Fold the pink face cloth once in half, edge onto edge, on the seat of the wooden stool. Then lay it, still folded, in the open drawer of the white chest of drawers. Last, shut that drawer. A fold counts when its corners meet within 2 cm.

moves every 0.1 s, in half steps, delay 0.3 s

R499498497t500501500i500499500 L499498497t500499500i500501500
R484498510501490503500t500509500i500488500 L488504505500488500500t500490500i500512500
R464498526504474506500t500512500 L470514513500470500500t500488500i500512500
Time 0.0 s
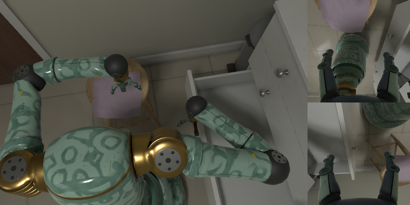C569 R522720314500600500401500485083t500451596i500549597e564666268 L464698338500600500599500515083t500550596i500451597e402655329

R455498534506468506500t500511499i500490499 L461520517500462500500t500489500i500511500
R465496531507472504500t500508499i500490499e500412616 L465518516500464500500t500492500i500510500
R468496527505474504500t500506500i500489500e483400616 L470514513500468500500t500494500i500511500
R462498526504472508500t500505500i500488500e471422608 L468514513500468500500t500495500i500511500
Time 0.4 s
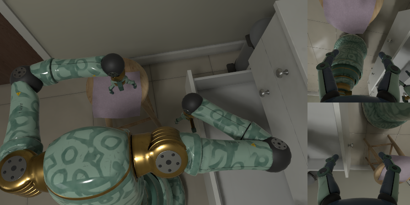C569 R516720318497600501404498473066t500461597i500538597e565663276 L460700340500600499596501529066t500539597i500462597e399656328

R451498534506466508500t500505500i500488500e456442603 L460518519502460501500t500495500i500511500
R436498549508454509500t500506500i500495500e439452609 L450526526503448499500t500494500i500505500
R423498557509446511500t500507500i500495500e425460606 L440532529501438498500t500493500i500505500
R419498562510442514500t500508500e425470589 L436534530500434500500t500492500
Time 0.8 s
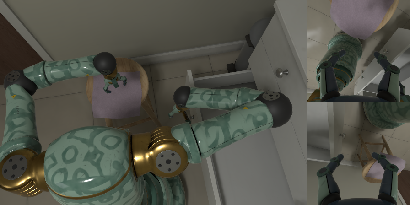C569 R510720324493600504410496456049t500468596i500527597e562645299 L454704343500600499587501549049t500532597i500472597e393659327

R421498561511442512500t500505500i500498500e421480575 L436532530500434500500t500499499i500503499
R421498561511442512500e425488564 L439532531500436500500t500492498i500514496
R423496561511444512500t500504499i500492498e431500551 L443530528500440500500t500498500i500502500
R426498558509448511500t500501500i500499500e440508543 L450524524502448501500t500492499i500509498
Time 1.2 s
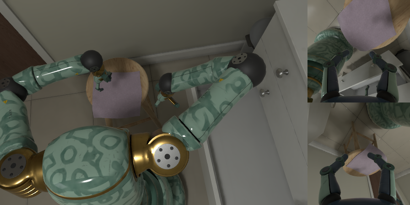C569 R492720338482598506439493421032t500477596i500520597e548636321 L440711351500600500552500586033t500523597i500479597e385662322

R433500552507452511500t500501500i500501500e447518533 L458522520500456500500t500500501i500494501
R443496545508456509500e460526525 L467516517500464500500
R452496537508464507500e469528519 L478510510502476501500
R461500529506470506500e472526516
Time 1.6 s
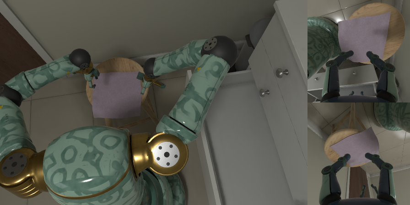C569 R475720352472596503476495403025t500480596i500516596e533635333 L428718357500600500511500599019t500517596i500487596e380665318

R473498519504480506500e480518510
R489498507e490512505
R500498500500498500500e499510502
Re499508502
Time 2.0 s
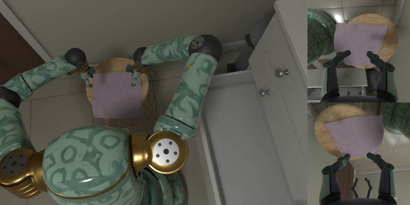C569 R465720360466594499501500400028t500480596i500519596e525640337 L424720359500600500496500600027t500519597i500481596e378666317

hold
hold
hold
hold
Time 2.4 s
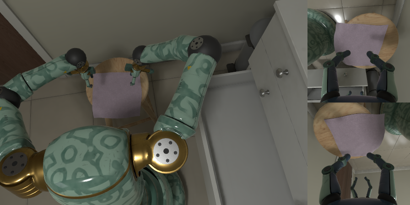C569 R465720360466594499503500400028t500480596i500519596e525641338 L425720359500600500497500600027t500519597i500481596e378667317

R499498496 L499498497
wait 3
R501502498 L501502496
R501516498e499522504 L501516496498500499500e504524501
R501532498e502538507 L501532498e502548501
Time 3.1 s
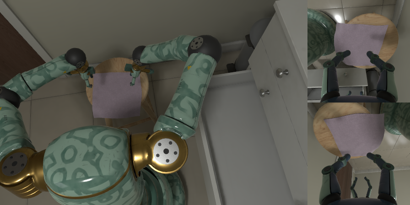C569 R465720360466594499503500400028t500480596i500519596e525641338 L424720359500600500497500600027t500519597i500481596e378666317

R501544498e501548509 L500544500e499560502
R499552497e499552510 L499552497e499564502
R501548498500500500500e498550512 L499548497e499560502
R501540498e499544510 L501540498e499554504
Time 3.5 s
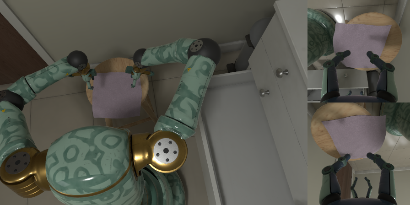C569 R465725360466594499503500400028t500480596i500519596e525645338 L425725359500600499497501600028t500519597i500481596e378672317

R501536498e499540510 L501536498e498550506
R499538496e499540510 L499536497e498550506
R501536498e499540510 L500536500e498550506
R501534498e499538510 L500536500e498552506
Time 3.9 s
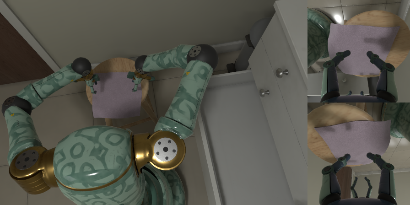C569 R465735360466594498503499400028t500480596i500519596e525655340 L425735359500600499497501600028t500519597i500481596e378685317

R499532497e499536510 L501532498e498554506
R499524497e501532509 L501524498e496552505
R501510498 Le499532504
L500500500502500501500
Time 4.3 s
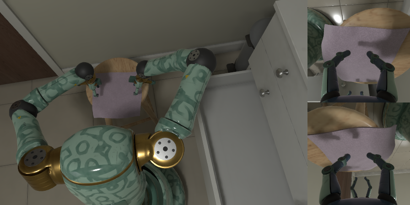C569 R465744360466594498503499400028t500480596i500519596e525663342 L424744359500600499497501600028t500519597i500481596e377696318

R501498498502500501500 L499498497
hold
hold
hold
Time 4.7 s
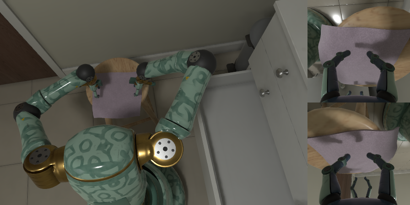C569 R465746360466594499503500400028t500480596i500519596e526666343 L425746359500600500497500600028t500519597i500481596e376703318

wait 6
R496508501 L497508501
R493516502 L495522503
R491518501501498498500 L495528503
R491514503 L494528504
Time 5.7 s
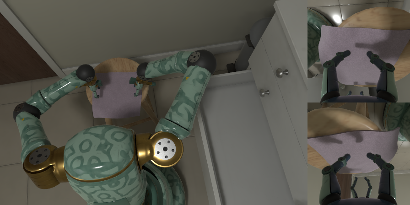C569 R465746360465594499503500400028t500480596i500519596e526666343 L424746359500600500497500600028t500519597i500481596e376702318

L495524503500498500500
L498516499
R501502498 L501510498
R501504498 L501510498
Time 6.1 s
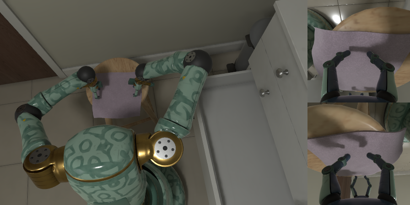C569 R463750361466594499504500400028t500480596i500519596e523668345 L423752360500600500497500600028t500519597i500481596e376704318

R501504498 L501508498
Lt500501500
Li500500501
hold
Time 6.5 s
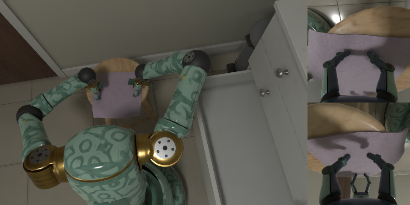C569 R463751361466594499504500400028t500480596i500519596e523669345 L423755360500600500496500600028t500519596i500481596e377706317

hold
R501500498 L501504498
R501504498
R500504500 L501502498
Li500500502
R499500497 Lt500502501
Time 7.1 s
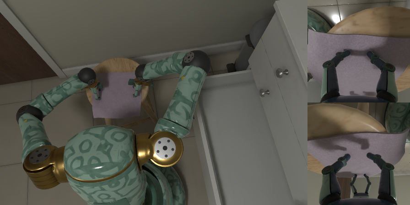C569 R463752361466594499504500400028t500480596i500519596e523669345 L423755360500600500496500600028t500519596i500481596e377706317

hold
Li500500501
R501498498
hold
R501500498
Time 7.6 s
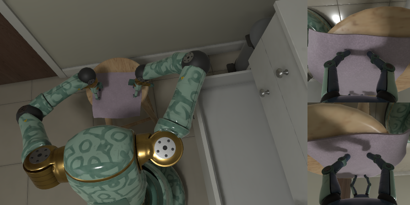C569 R463752361466594499504500400028t500480596i500519596e522670345 L423755360500600500496500600028t500519596i500481597e377706317

R499504497 Lt500502500
R499508497 Li500499500
L501502498
R500502500
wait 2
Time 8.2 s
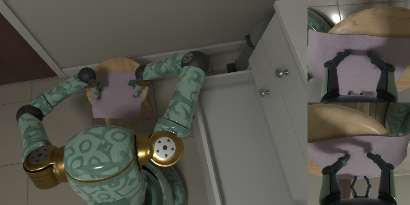C569 R463754361466594499504500400028t500480596i500519596e522671345 L423755360500600500496500600028t500520596i500481597e377706317

R499498497
R499502497
R499504497
Li500498501
R501500498 L501504498
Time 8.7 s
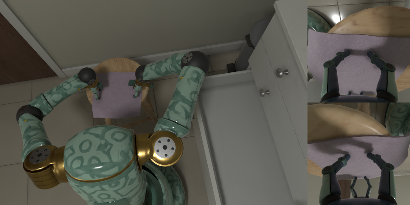C569 R463754361466594499504500400028t500480596i500519596e522671346 L423755360500600500496500600028t500520596i500481597e377706317

hold
Ri500501500
hold
Rt500500501i500501501 Lt500502501
Rt500502501i500499501 Lt500499501i500501501
Rt500505500i500496500 Lt500496500i500504500
R499502497t500506500i500495500 L499502497t500495500i500505500
Rt500506500i500495500 Lt500494500i500505500
Rt500506500i500495500 Lt500495500i500505500
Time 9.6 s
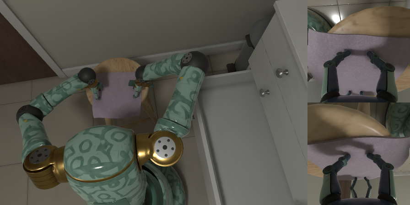C569 R463754361466594499504500400027t500481597i500519597e522671346 L423755360500600500496500600027t500519597i500481597e377706317

Rt500506500i500495500 L501504498t500494500i500505500
Rt500506500i500495500 Lt500494500i500505500
Rt500506500i500495500 Lt500494500i500505500
Rt500506500i500495500 Lt500494500i500504500
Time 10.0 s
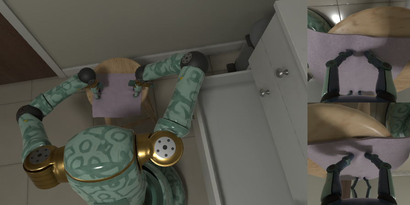C569 R463755361466594499504500400015t500488597i500514597e521671346 L423755360500600500496500600017t500514597i500485597e377706317

Rt500506500i500494500 Lt500494500i500504500
Rt500507500i500494500 L499502497t500495500i500504501
R501502496t500507499i500494499 Lt500494500i500499501
Rt500502498i500492499 L499504497t500494500i500499500
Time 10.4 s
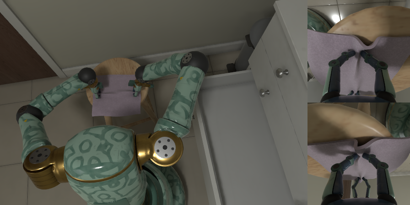C569 R463754361466594499504500400005t500494597i500510597e521671346 L423755360500600500496500600006t500507597i500490596e377706317

Rt500509496i500489496 Lt500496499i500503499
R501502498t500515492i500481490 Lt500492495i500514495
Rt500521488i500474483 Lt500486491i500523489
Rt500520487 Lt500483489i500526485
L499502497
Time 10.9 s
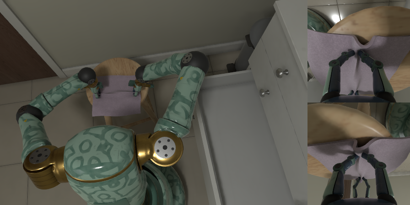C569 R463754361466594499504500400003t500495598i500509598e522671346 L423755360500600500496500600003t500503598i500489597e377706317

hold
hold
L499504497
hold
hold
R501502498
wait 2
R501490503 L501490503
R504474508498502499500 L503474509500502500500
R508458513 L506458515
R510450520 L508448520
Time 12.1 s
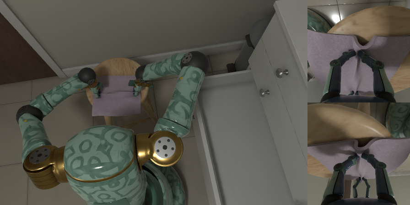C569 R463754361466594499504500400001t500496597i500508597e522671346 L423755360500600500496500600001t500503597i500491596e377706317

R512448529504500501500 L512450529502500501500
R517452539506500500500 L517452539504500499500
R519458546506500500500 L519456546506500500500
R520462549506500500500 L519462550506500500500
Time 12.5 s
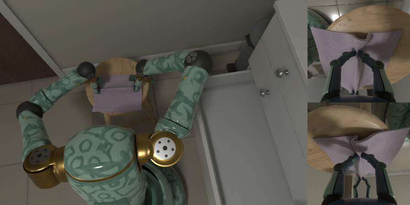C569 R464747365466594498503500400001t500496597i500508597e525668344 L424747363500600500497500600001t500503597i500491596e378702320

R520462549506500500500 L519464550506500500500
R521462551506500500500 L520462549508500501500
R521464551508500501500 L520462549508500501500
R520464549508500501500 L519464550508500501500
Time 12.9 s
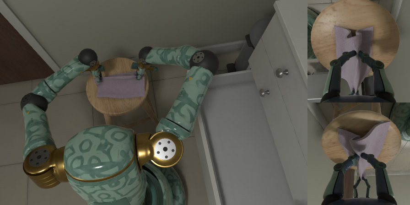C569 R468739373466594502503503400001t500496597i500508597e528665342 L428739372500600503497497600001t500503597i500491596e384697326

R519466546506500500500 L518466548506500500500
R518468542506500500500 L518468542506500500500
R514472536506500500500 L514472534506500500500
R512476529504500499500 L510476528
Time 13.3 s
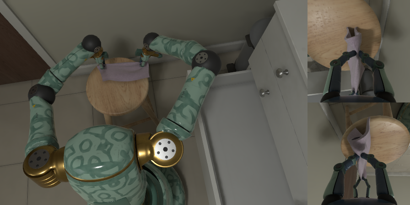C569 R473730386466594508503509400001t500496597i500508597e529664341 L433730385500600509497491600001t500503597i500491596e393692332

R506486515 L506486515502500501500
R501494503 L501494503502500501500
L499498497
hold
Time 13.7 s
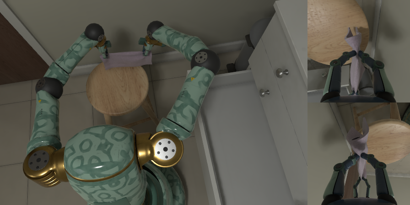C569 R476724395466593511503513401001t500496597i500508597e528664342 L436724394500599513497487599001t500503597i500491596e401687335

hold
hold
hold
L497498497
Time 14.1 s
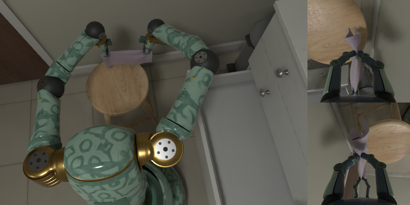C569 R477723396466593511503513401001t500496597i500508597e528664342 L437724394500599514497486599001t500503597i500491596e402686336

hold
hold
hold
hold
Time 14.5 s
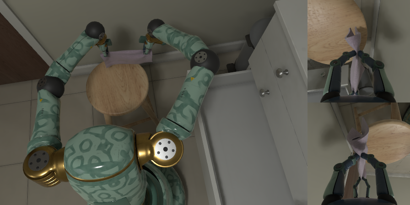C569 R477723395466593511503513401001t500496597i500508597e528664342 L437724394499599514497486599001t500503597i500491596e402686336

R499500496 L499500496
R501510485504500501500 L499510485503500499500
R500520473506500500500 L499520472504500499500
R502524463506500500500 L500524460506500500500
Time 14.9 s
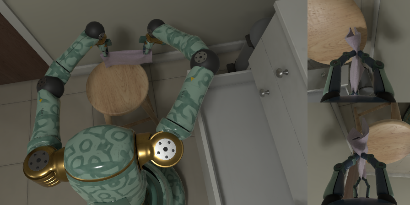C569 R477723395466593511503513401001t500496597i500508597e528664342 L437724394499599514497486599001t500503597i500491596e402686336

R502524454506500500500 L500524454508500501500
R502520448509500499500 L502520448508500501500
R502516444509500499500 L502518444508500501500
R502518444508500501500 L501520446508500501500
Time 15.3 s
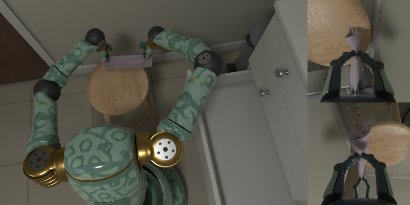C569 R477727392465593514503516401001t500496597i500508597e531664340 L437727390500599516497484599001t500503597i500491596e396690334

R503522446510500501500 L500522448509500499500
R502524448511500499500 L502524448511500499500
R502528450511500499500 L502528450512500502500
R502534454512500502500 L500536456512500502500
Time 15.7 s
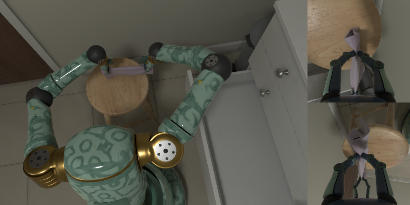C569 R477732379465592520503523403001t500496597i500508597e536662337 L437732378499597523497477597001t500503597i500491596e388696329

R500540460512500502500 L500540460511500499500
R501542465511500499500 L501540465511500499500
R502540467511500499500e506536500 L500540466510500501500
R501536471510500501500e502534501 L501538471508500501500
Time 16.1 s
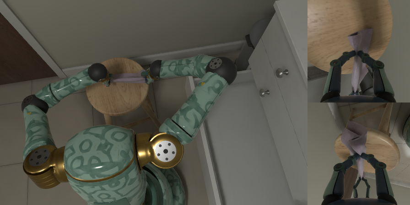C569 R478739369465589528503531405001t500496597i500508597e540664334 L437739368499595531497469595001t500503597i500492596e383701324

R500534475508500501500e497530503 L499536477508500501500
R500528481506500500500e494524504 L500530481506500500500
R501522485506500500500e494520504 L501522484506500500500
R501512490 L499512489
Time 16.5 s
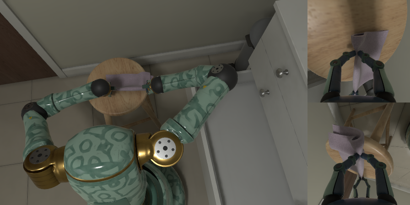C569 R478748362465587535503538408001t500496597i500508597e542672334 L438748361499592538497462592001t500503597i500492596e380707319

hold
hold
hold
hold
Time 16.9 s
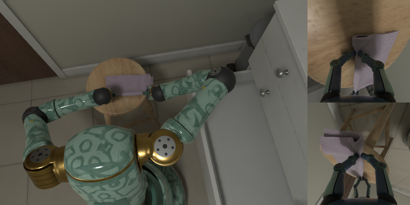C569 R478753359464585538503542409001t500496597i500508597e541676334 L438753358499591542497458591001t500503597i500492596e380710317

hold
L499498502
hold
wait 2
Rt500519488 Lt500484489
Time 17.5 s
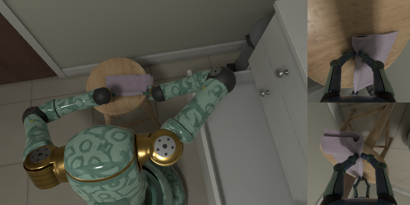C569 R478753359464585538503542409001t500496597i500508597e541676334 L438753358499591542497458591001t500503597i500492596e380710317

Rt500509494i500485492e494490506 L498496499t500492494i500516492
R499494497t500485501i500509501 L499494497t500510499i500497499
R499492497t500467500i500530501 L499494497t500524500i500481501
R501492496t500464499i500535500e492488506 L499492497t500525500i500477501
R501488496t500477497i500525498e492482506 L499488496
R504478493492506504500t500491498e496474501 L494478492t500506500i500491500
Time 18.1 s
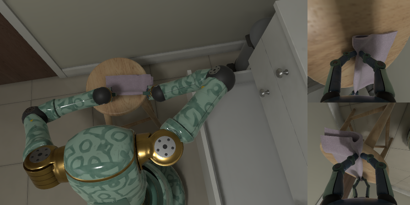C569 R478752359465585538503542409004t500493597i500508597e541675335 L438753358499591542497458591003t500506596i500492596e380709317

R509470490482514509500i500503499e502464494 L489466490t500501500
R514466496475522513500 L485454489498500499500i500499500
R516468503467528517500 L477444488496500499500
R517478514462532519500 L462438494487500500500
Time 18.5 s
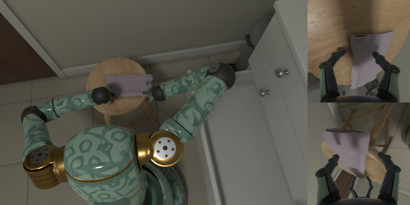C569 R478750358464586537501540408069t500459596i500540597e540671335 L437750357498591542497458591048t500530596i500471597e379708317

R514488521460534519500 L454438500481500500500
R512494521470528515500 L460452502484500499500
R508494520484520511500e429450525 L470468501488500498500
R506494513486516510500e448470517 L479474501488500498500
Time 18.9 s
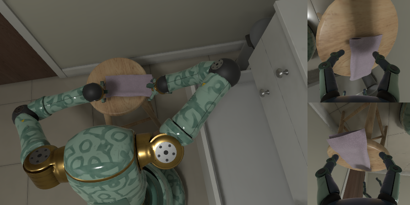C569 R482744359460588524478516404071t500459596i500540597e540660333 L432739355499593538497462593049t500530596i500470597e374702316

R506496508482514509500e476492509 L479474501489500501500
R506498506481512506500e489504507 L477474501489500501500
R512496514475520511500e494506506 L468464502485500499500
R515494524465532518500e496510507 L454450504479500500500
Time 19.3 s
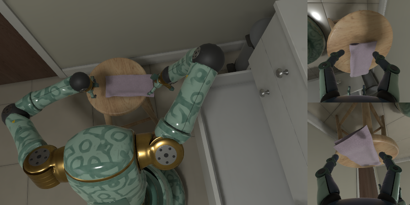C569 R484743363454587516461497408071t500459596i500540597e528649338 L425731356500596527497473596049t500530596i500470597e369697315

R516494528459536522500e499524510 L452448505477500499500
R516494528459536522500e508532509 L454452504477500499500
R517498526459538522500e520540504 L463458503482500498500e492466499
R515506524457538522500e524552504 L470466503485500499500e492462499
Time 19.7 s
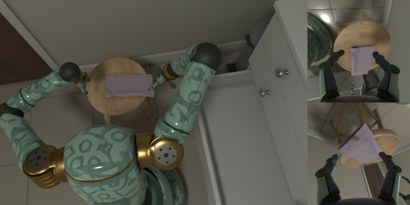C569 R486742367447585507449475418071t500459596i500540597e527650338 L417723357499599516497484599049t500530596i500470597e366691315

R515522520457536522500e524566504 L481478500e496474501
R512536514460536521500e514576509 L492490499
R509538511462534519500 L498498499498500499500
R508536509467530519500
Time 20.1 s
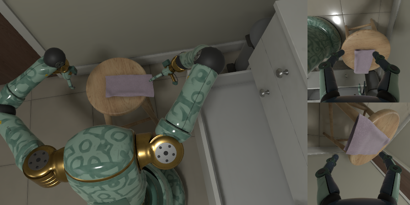C569 R489742373434575498437443448071t500459596i500540597e531658339 L409714358500600501497499600049t500530596i500470597e364684314

R506530506472526516500
R504524506479520512500
R503514503487512506500
hold
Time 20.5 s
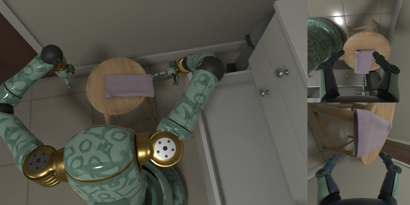C569 R491749375424564495438425480071t500459596i500540597e532672340 L408713358501600499496501600049t500530596i500470597e364682314

hold
R499498497500500500500
hold
hold
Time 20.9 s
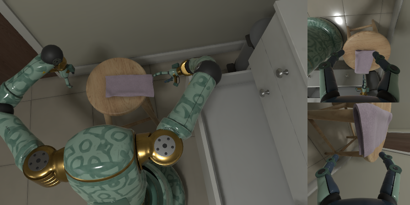C569 R492754377418558497442418498071t500459596i500540597e532677341 L408713358500600499496501600049t500530596i500470597e364682314

R498498499
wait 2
R487506489500502500500t500503500i500498500
R472516482t500506500i500496500
R464518486t500505500i500496500e475510513
R460514493i500496500e457506522
R461508498t500502500i500496500e460504519
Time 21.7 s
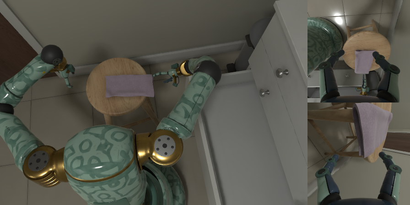C569 R492754377418558497442418498070t500459596i500540597e532678341 L408713358500600499496501600049t500530596i500470597e364682314

R465502497i500495500
R476498496t500497500i500495500
R487496496i500495500
R492496498i500495500
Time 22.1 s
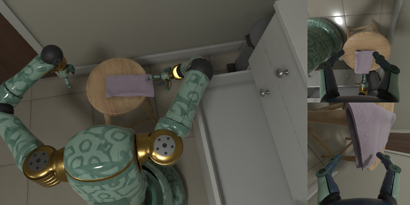C569 R483758375418558497442418499060t500464596i500535597e525679344 L408713358501600499496501600049t500530596i500470597e364683314

Ri500495500
R498498499i500495500
R498496499i500495500
Ri500495500
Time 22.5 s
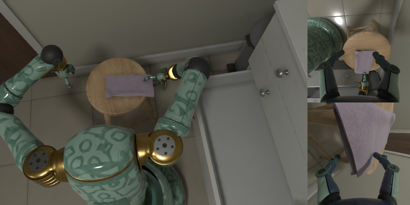C569 R479758374418558497442418499056t500462596i500529597e524678345 L408713358501600499496501600049t500530596i500470597e364683314

R501494498i500495500e508506496
R501494498i500495500e510506495
R501494498i500495500e505504497
R501492498i500495500
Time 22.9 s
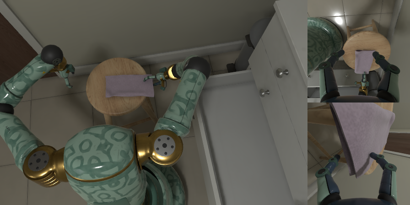C569 R479758374418558498442418499051t500461596i500524597e524678345 L408713358501600499496501600049t500530596i500470597e364683314

R503490499i500494500
R503492499i500495500
R501494498i500494500e505504497
R501492498i500494500e508504496
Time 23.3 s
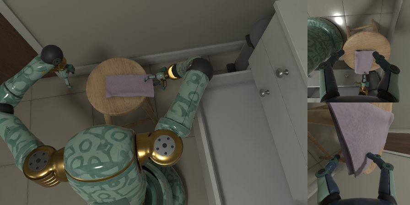C569 R479757374418558497442418499046t500461596i500519597e526678344 L408713358501600499496501600049t500530596i500470597e364683314

R503492499i500494500e505502497
R501492498i500494500
R501492498i500494500
Ri500494500
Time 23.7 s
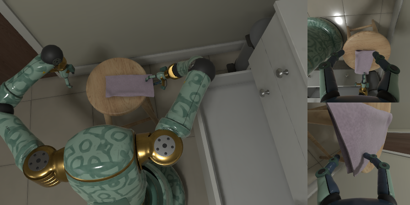C569 R479756374418558498442418499039t500461596i500512597e528677343 L408713358501600499496501600049t500530596i500470597e364683314

R503494499i500494499
Ri500494499
R501494498i500494499
Rt500510500i500495497
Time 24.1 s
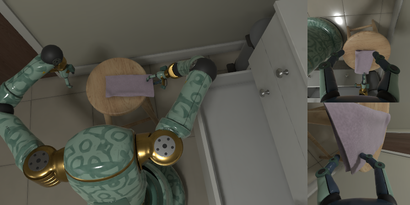C569 R479754374418558497442418499033t500461596i500505597e528677343 L408713358501600499496501600049t500530596i500470597e364683314

Rt500517500i500488493
Rt500522498i500482487
Rt500519496i500482486
Rt500516495i500485489
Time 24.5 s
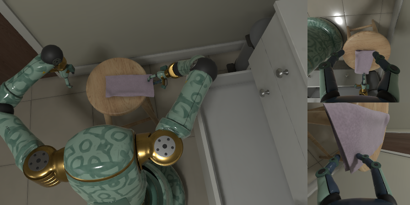C569 R480754374418558498442418499024t500464597i500499596e529676343 L408713358501600499496501600049t500530596i500470597e364683314

hold
R498490499501500498500
R496474499501500492500
R494454498501500484500e501450496
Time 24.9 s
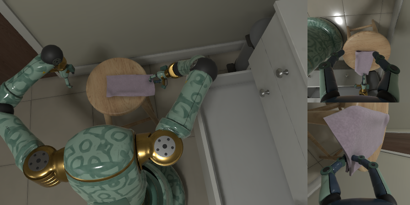C569 R480754374418558498442418499002t500478596i500491592e529676343 L408713358501600499496501600049t500530596i500470597e364683314

R494436498501500477500i500486489e500434494
R501426498500500473500e497422491
R511420497500500468500e490416484
R522418497502500469500e485408476
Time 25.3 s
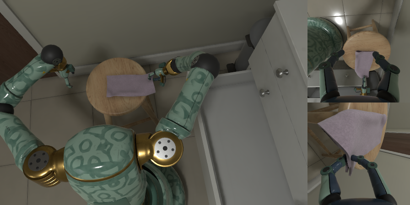C569 R479748374422563498437422498002t500478596i500490592e529670342 L408713358501600499496501600049t500530596i500470597e364683314

R528420497502500467500e480414472
R530418497500500466500e488426467
R530418497500500468500e497442465
R533422496500502468500t500516495e501452465
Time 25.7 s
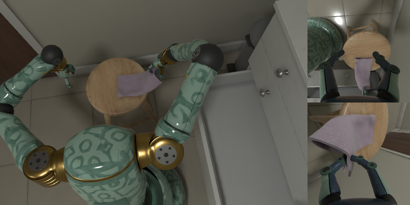C569 R482732374438578498422438498001t500477596i500490591e528650338 L408713358501600499496501600049t500530596i500470597e364683314

R537426497500506468500e503460465
R539438496499514472500e506470468
R542460495498524480500e510482476
R544476495496530486500i500488491e513490481
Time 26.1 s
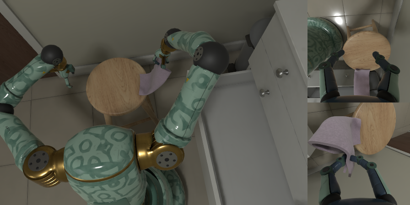C569 R490713374462592499408462499001t500477596i500489591e527636329 L408713358501600499496501600049t500530596i500470597e364683314

R544480495495532488500e514494483 L501498498
R544482495497532491500e513496485
R544484495497532491500e511496485
R544484495497532491500e511498487
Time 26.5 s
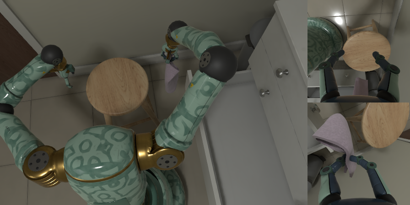C569 R499705373475597502405475517001t500477596i500489591e530630322 L408713358501600499496501600049t500530596i500470597e364683314

R544482495497532489500e513500487
R544482495497532489500e512500489
R544482495497532491500e509502490
R546486496497534491500e513504492
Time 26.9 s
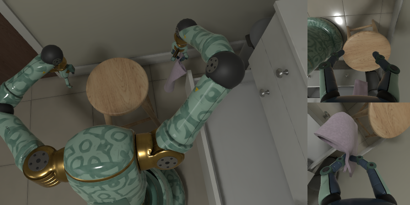C569 R509702373484599505410483541001t500477596i500489591e533629317 L408713358501600499496501600049t500530596i500470597e364683314

R550492495496534492500e520510492
R556498495497534495500e521514492
R563506495499534497500e517512493
R565510494499532497500e514510496
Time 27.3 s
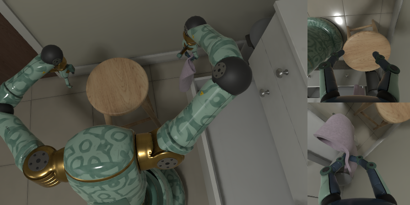C569 R519699372492600506422490562001t500477596i500488591e537629314 L408713358501600499496501600049t500530596i500470597e364683314

R566512492498534499500
R565512494498534499500
R565512494499534497500
R565512494499534497500
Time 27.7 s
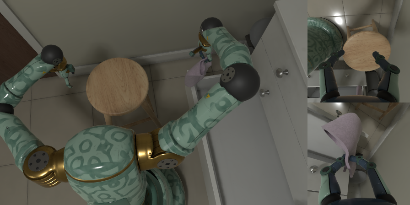C569 R533700371496600506440493580001t500477596i500488591e541631311 L408713358501600499496501600049t500530596i500470597e364682314

R563512493498532499500
R559512494498530499500
R552508496501526498500
R542506495501522498500
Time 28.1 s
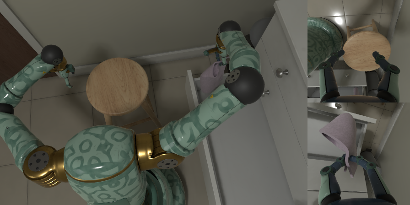C569 R548704370498600505463494593001t500477596i500488591e544633310 L408713358500600499496501600049t500530596i500470597e364682314

R533506496500518500500
R524504497498512499500
R511500497500506500500
hold
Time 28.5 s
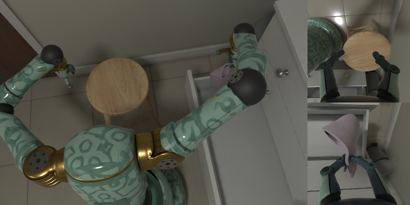C569 R559706369499600505481495598001t500477596i500488591e546636310 L408713358500600499496501600049t500530596i500470597e364682314

hold
hold
hold
hold
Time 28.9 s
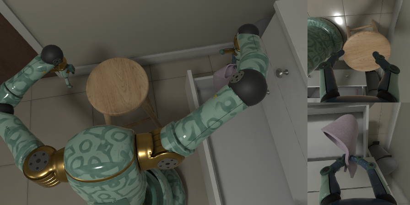C569 R561707369499600505485495599001t500477596i500488591e547637310 L408713358500600499496501600049t500530596i500470597e364682314

R499516497501500498500
R499538497
R499558497503500497500
R499570497
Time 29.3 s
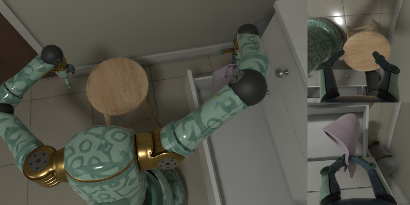C569 R561707369499600505485495599001t500477596i500488591e547637310 L408713358500600499496501600049t500530596i500470597e364682314

R499578497503500497500
R499582496504500495500e491532541
R499584489506500496500e486530544
R501582484506500496500e488532538
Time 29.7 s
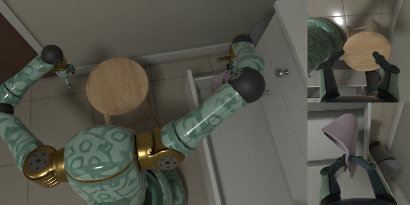C569 R561721369501600507485494599001t500477596i500488591e548642314 L408713358500600499496501600049t500530596i500470597e364682314

R504576468508500496500e490528530
R505568451509500497500e496522518
R508556435512500495500e505516504
R512548426512500495500e513514494
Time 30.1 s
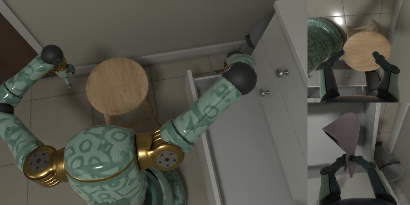C569 R562740367505599510484491598001t500477596i500488591e546648322 L408713358500600499496501600049t500530596i500470597e364683314

R512542424510500495500
R511540421509498497500i500488490
R510544423509498497500
R510550430509500497500
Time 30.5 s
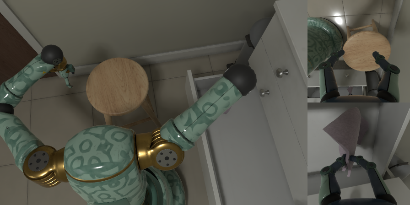C569 R564752353508598518484483597001t500477596i500489591e547652322 L408713358500600499496501600049t500530596i500470597e364682314

R512552432508500496500
R510554432508498496500
R510556432509498497500e528556467
R512554432509500497500e528560454
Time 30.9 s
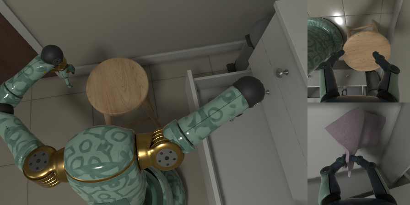C569 R566763337510596525482477596001t500477596i500489591e554658317 L408713358500600499496501600049t500530596i500470597e364682314

R511552434508498496500e526558439
R508550435508498496500e524558428
R509544440508500496500
R508536448505500497500
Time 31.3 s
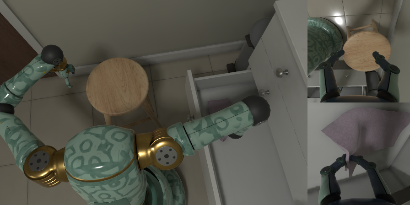C569 R568776322512594531481471594001t500477596i500489591e560670308 L408713358500600499496501600049t500530596i500470597e364683314

R507528458
R505520466503500499500
R502510480
hold
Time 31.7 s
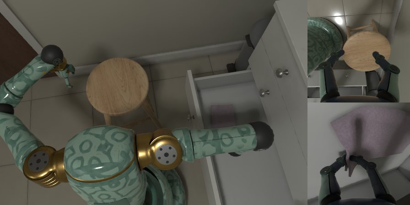C569 R570785310514593535479468592001t500477596i500489591e564682292 L408713358500600499496501600049t500530596i500470597e364683314

hold
hold
hold
hold
R502498501
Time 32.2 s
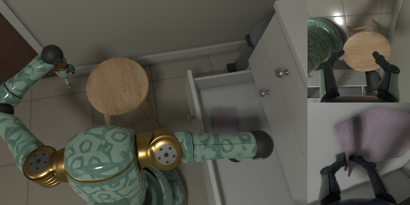C569 R570788307515592536479467592001t500477596i500489591e565685286 L408713358500600499496501600049t500530596i500470597e364683314

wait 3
Re501500492
Re502502482
Re501504471
Re500504462
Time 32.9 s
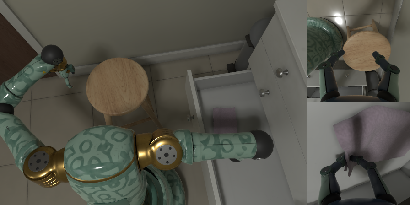C569 R571788307514592536479467592001t500477596i500489591e565685286 L408713358500600499496501600049t500530596i500470597e364683314

Re498506461
Re497508465
R500496500e496506467
Re496508473
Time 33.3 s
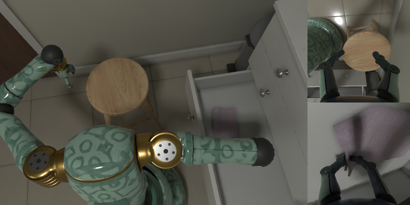C569 R571788307515592536479467592001t500477596i500489591e565686280 L408713358500600499496501600049t500530596i500470597e364683314

Re494508473
hold
Re494508479
hold
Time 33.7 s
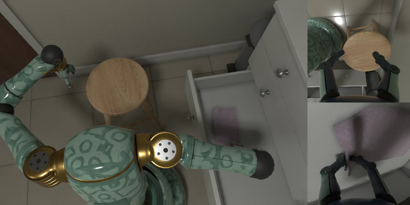C569 R571788307515592536479467592001t500477596i500489591e564688272 L408713358500600499496501600049t500530596i500470597e364683314

Re494512481
Re492512479
Re492514480
Re492512480
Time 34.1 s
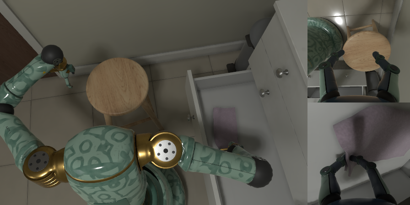C569 R571788307514592536479467592001t500477596i500489591e562689268 L408713358500600499496501600049t500530596i500470597e364683314

Re491514482
Re490512480
Re488516479
Rt500514497i500491494
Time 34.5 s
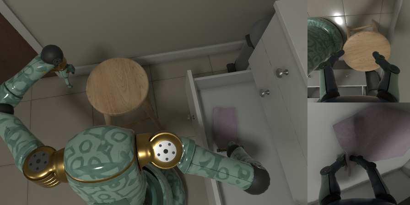C569 R571788307514592536479467592001t500477596i500489591e560692262 L408713358500600499496501600049t500530596i500470597e364683314

R501496498t500500502i500514507
R501494498t500481502i500547509e497504495
R499494497t500474500i500558504e498498493
R499492496t500478498i500547498e499498496
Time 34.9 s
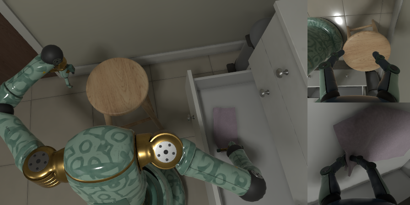C569 R571787307514592536479467592001t500477596i500489592e558694259 L408713358500600499496501600049t500530596i500470597e364682314

R500490494e501490496
R502486488i500510497e502486494
R504480482
R503470478
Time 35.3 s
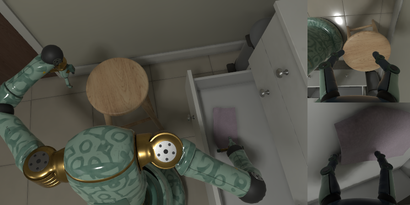C569 R571786307514592536479467592075t500453598i500540600e558694257 L408713358500600499496501600049t500530596i500470597e364683314

R502452480
R499434485e494452467 Le500500500
R489418488496500501500e469470435
R472412495488500505500e458484428
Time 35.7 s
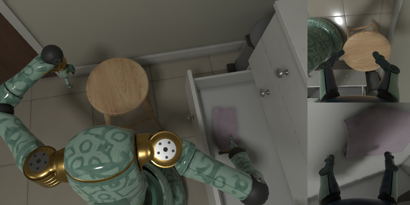C569 R571782303514592536479467592083t500451597i500550597e558689255 L408713358500600499496501600049t500530596i500470597e364683314

R449416507478500510500e467498452
R434422514471502512500e484504478
R429424517468504513500e496514494
R429426519469504511500e505528512
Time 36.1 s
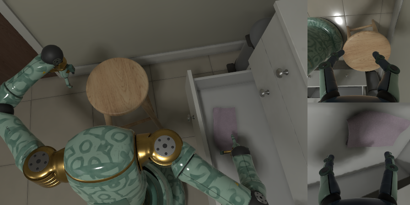C569 R569766301513594532480471594083t500450596i500550597e553681243 L408713358500600499496501600049t500530596i500470597e364682314

R426432520467504510500e515544532
R427450518465504510500e524552554
R432476516461504508500e539536582
R434496516461504504500
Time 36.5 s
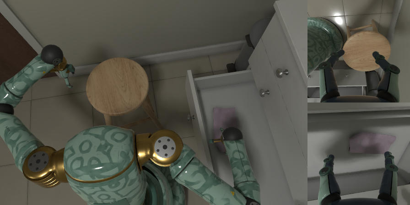C569 R553749304505599510484491598083t500450596i500550597e551684241 L408713358500600499496501600049t500530596i500470597e364683314

R431506519462504494500
R431512518468502488500e543474646
R436518515480500483500e528454652
R439524514489500482500
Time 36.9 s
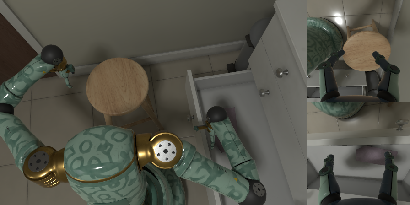C569 R538743308499598482487517598083t500450596i500550597e558692256 L408713358500600499496501600049t500530596i500470597e364683314

R461536508503498478500
R489554501517496474500
R501558496525492475500
R501552496528490478500e448498603
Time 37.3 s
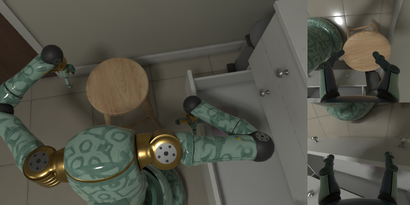C569 R524747312510593466490535593083t500450596i500550597e565682290 L408713358500600499496501600049t500530596i500470597e364682314

R499544497529492482500e449514584
R499534497528492486500e454524563
R499524497526492492500e462524545
R499518496523494495500e457514549
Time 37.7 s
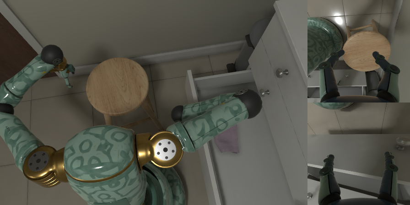C569 R523759312530594482491522597083t500450596i500550597e556675317 L408713358500600499496501600049t500530596i500470597e364682314

R501510498513496498500e460506539
Re482498517
hold
R501500498
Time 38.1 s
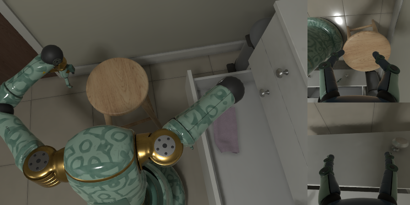C569 R523765312537593500487506599083t500450596i500550597e546680329 L408713358500600499496501600049t500530596i500470597e364683314

hold
hold
R512498502501500496500
R528498503502500494500
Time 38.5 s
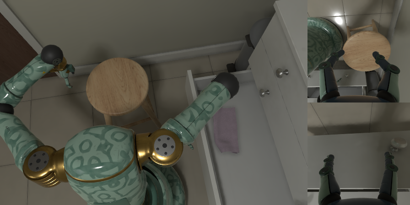C569 R523766312537593503485502599083t500450596i500550597e544680331 L408713358500600499496501600049t500530596i500470597e364683314

R544498506502500492500
R558498508503500490500
R568500510501500490500e523476476
R575500510502500488500i500499500e517476480
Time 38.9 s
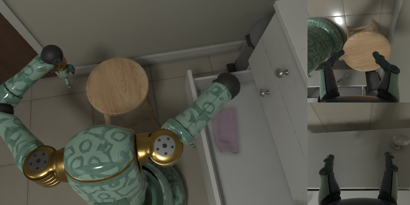C569 R526766313539592504485502599083t500450596i500550597e546679330 L408713358501600499496501600049t500530596i500470597e364683314

R580500511502500486500e516474482
R580498511502500486500i500499500e511480485 L501498498
R580498511502500486500i500499500e508484488
R578498513504500489500e505488491
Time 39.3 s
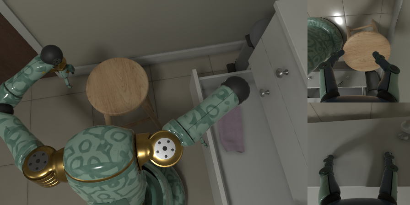C569 R540766315546589505486502599083t500450596i500550597e551674324 L408713358501600499496501600049t500530596i500470597e364682314

R578498513504498489500e504488493
R580498511502500486500i500499500e504492495
R580498511502500486500i500499500e504500493
R580498511502500486500t500501500e504502495
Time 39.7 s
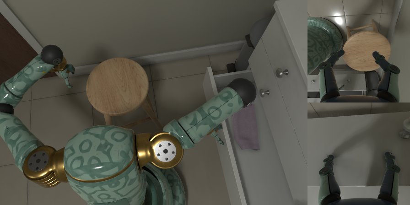C569 R557766318554584507486501599083t500450596i500550596e553670321 L408713358501600499496501600049t500530596i500470597e364683314

R578498513504500487500e504506495
R576498512504498487500i500498501e504510495
R568496510502498488500t500502501
R560496509501500490500
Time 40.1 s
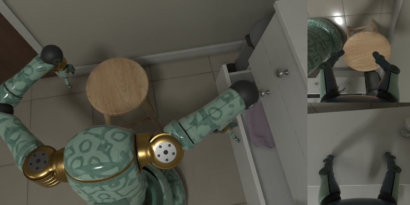C569 R574766320562578508486501599083t500450596i500550596e554670319 L408713358501600499496501600049t500530596i500470597e364682314

R548498507502500492500i500500501
R538498506502500494500
R524498504501500496500i500501500
hold
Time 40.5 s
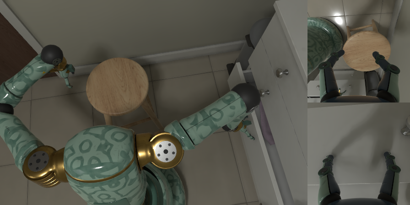C569 R587766322567573510485501599083t500450596i500549597e556671317 L408713358500600499496501600049t500530596i500470597e364682314

hold
R500498500
R504498499t500502501
R508498501i500500499
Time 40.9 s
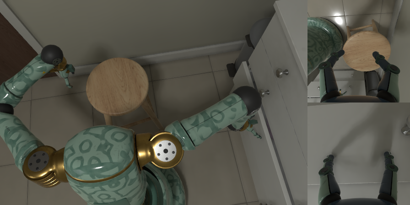C569 R594766323570571510485500599083t500450596i500549597e556673316 L408713358500600499496501600049t500530596i500470597e364682314

R512498502
R512498502
R512498502
R512498502e495504509
R510498501e495504509
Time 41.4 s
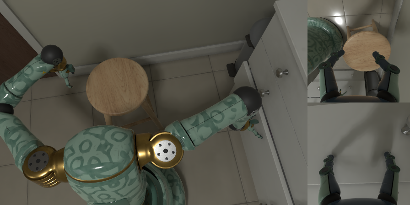C569 R596766323570571510485500599083t500450596i500549596e557673316 L408713358500600499496501600049t500530596i500470597e364682314

R510498501e499504502
R511498499t500499500i500500501
R510498501t500499499
R510496501t500499499
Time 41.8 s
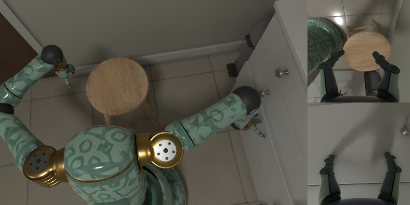C569 R598766324570571510485500599083t500452597i500549596e556673316 L408713358500600499496501600049t500530596i500470597e364683314

R508496501e504504493
R513496500e506502489
R516496501e506504489
R499498497i500499500e496500507
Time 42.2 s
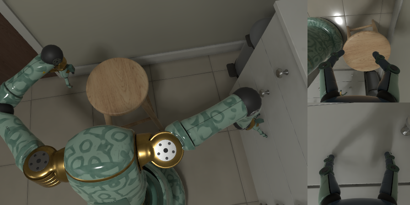C569 R601766324570571510485500599083t500451596i500550597e557674316 L408713358500600499496501600049t500530596i500470597e364683314

Re494502511 L501498498
R501498498
hold
L501498498
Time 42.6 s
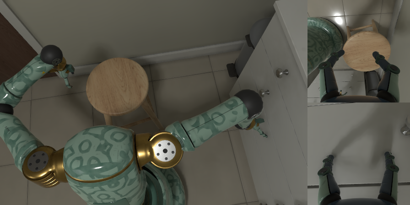C569 R601766324570571510485500599083t500450596i500550597e557674314 L408713358501600499496501600049t500530596i500470597e364682314

hold
R492496498
R473492493
R451486490
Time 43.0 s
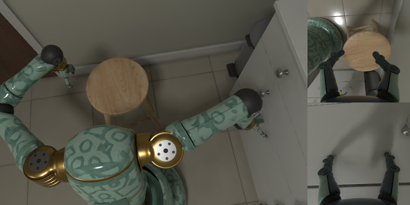C569 R601766324570571510485500599083t500450596i500549597e557674315 L408713358500600499496501600049t500530596i500470597e364683314

R436478490499500504500
R432470488499500510500
R437460488496500518500e479448520
R445456488497500522500e474440521
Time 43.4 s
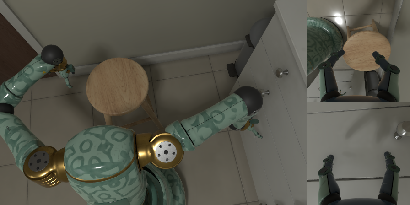C569 R593764323570571510485500599083t500450596i500549597e557672315 L408713358500600499496501600049t500530596i500470597e364683314

R453458491497500522500
R461464491498500520500
R469470492497500516500 L498498499
R477478494498500512500
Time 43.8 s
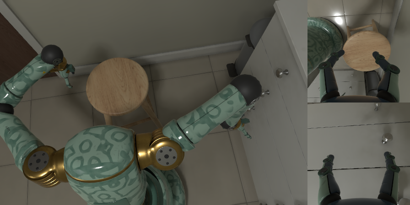C569 R580756321559580509485500599083t500450596i500549597e553660319 L408713358500600499496501600049t500530596i500470597e364682314

R489488496 L499498497
hold
hold
R500498500
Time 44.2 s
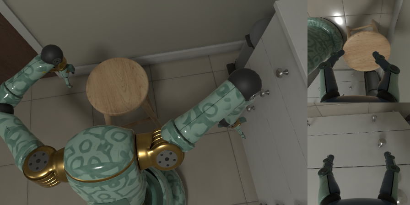C569 R574751320550586508485500599083t500450596i500549597e550651319 L408713358500600499497501600049t500530596i500470597e364682314

hold
hold
hold
hold
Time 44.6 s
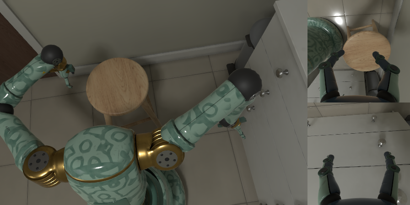C569 R574751320550586508485500599083t500450596i500549597e550651319 L408713358500600499496501600049t500530596i500470597e364682314

hold
hold
hold
hold
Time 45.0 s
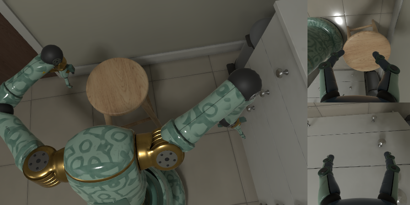C569 R574751320550586508485500599083t500450596i500549597e550651319 L408713358500600499496501600049t500530596i500470597e364682314

done
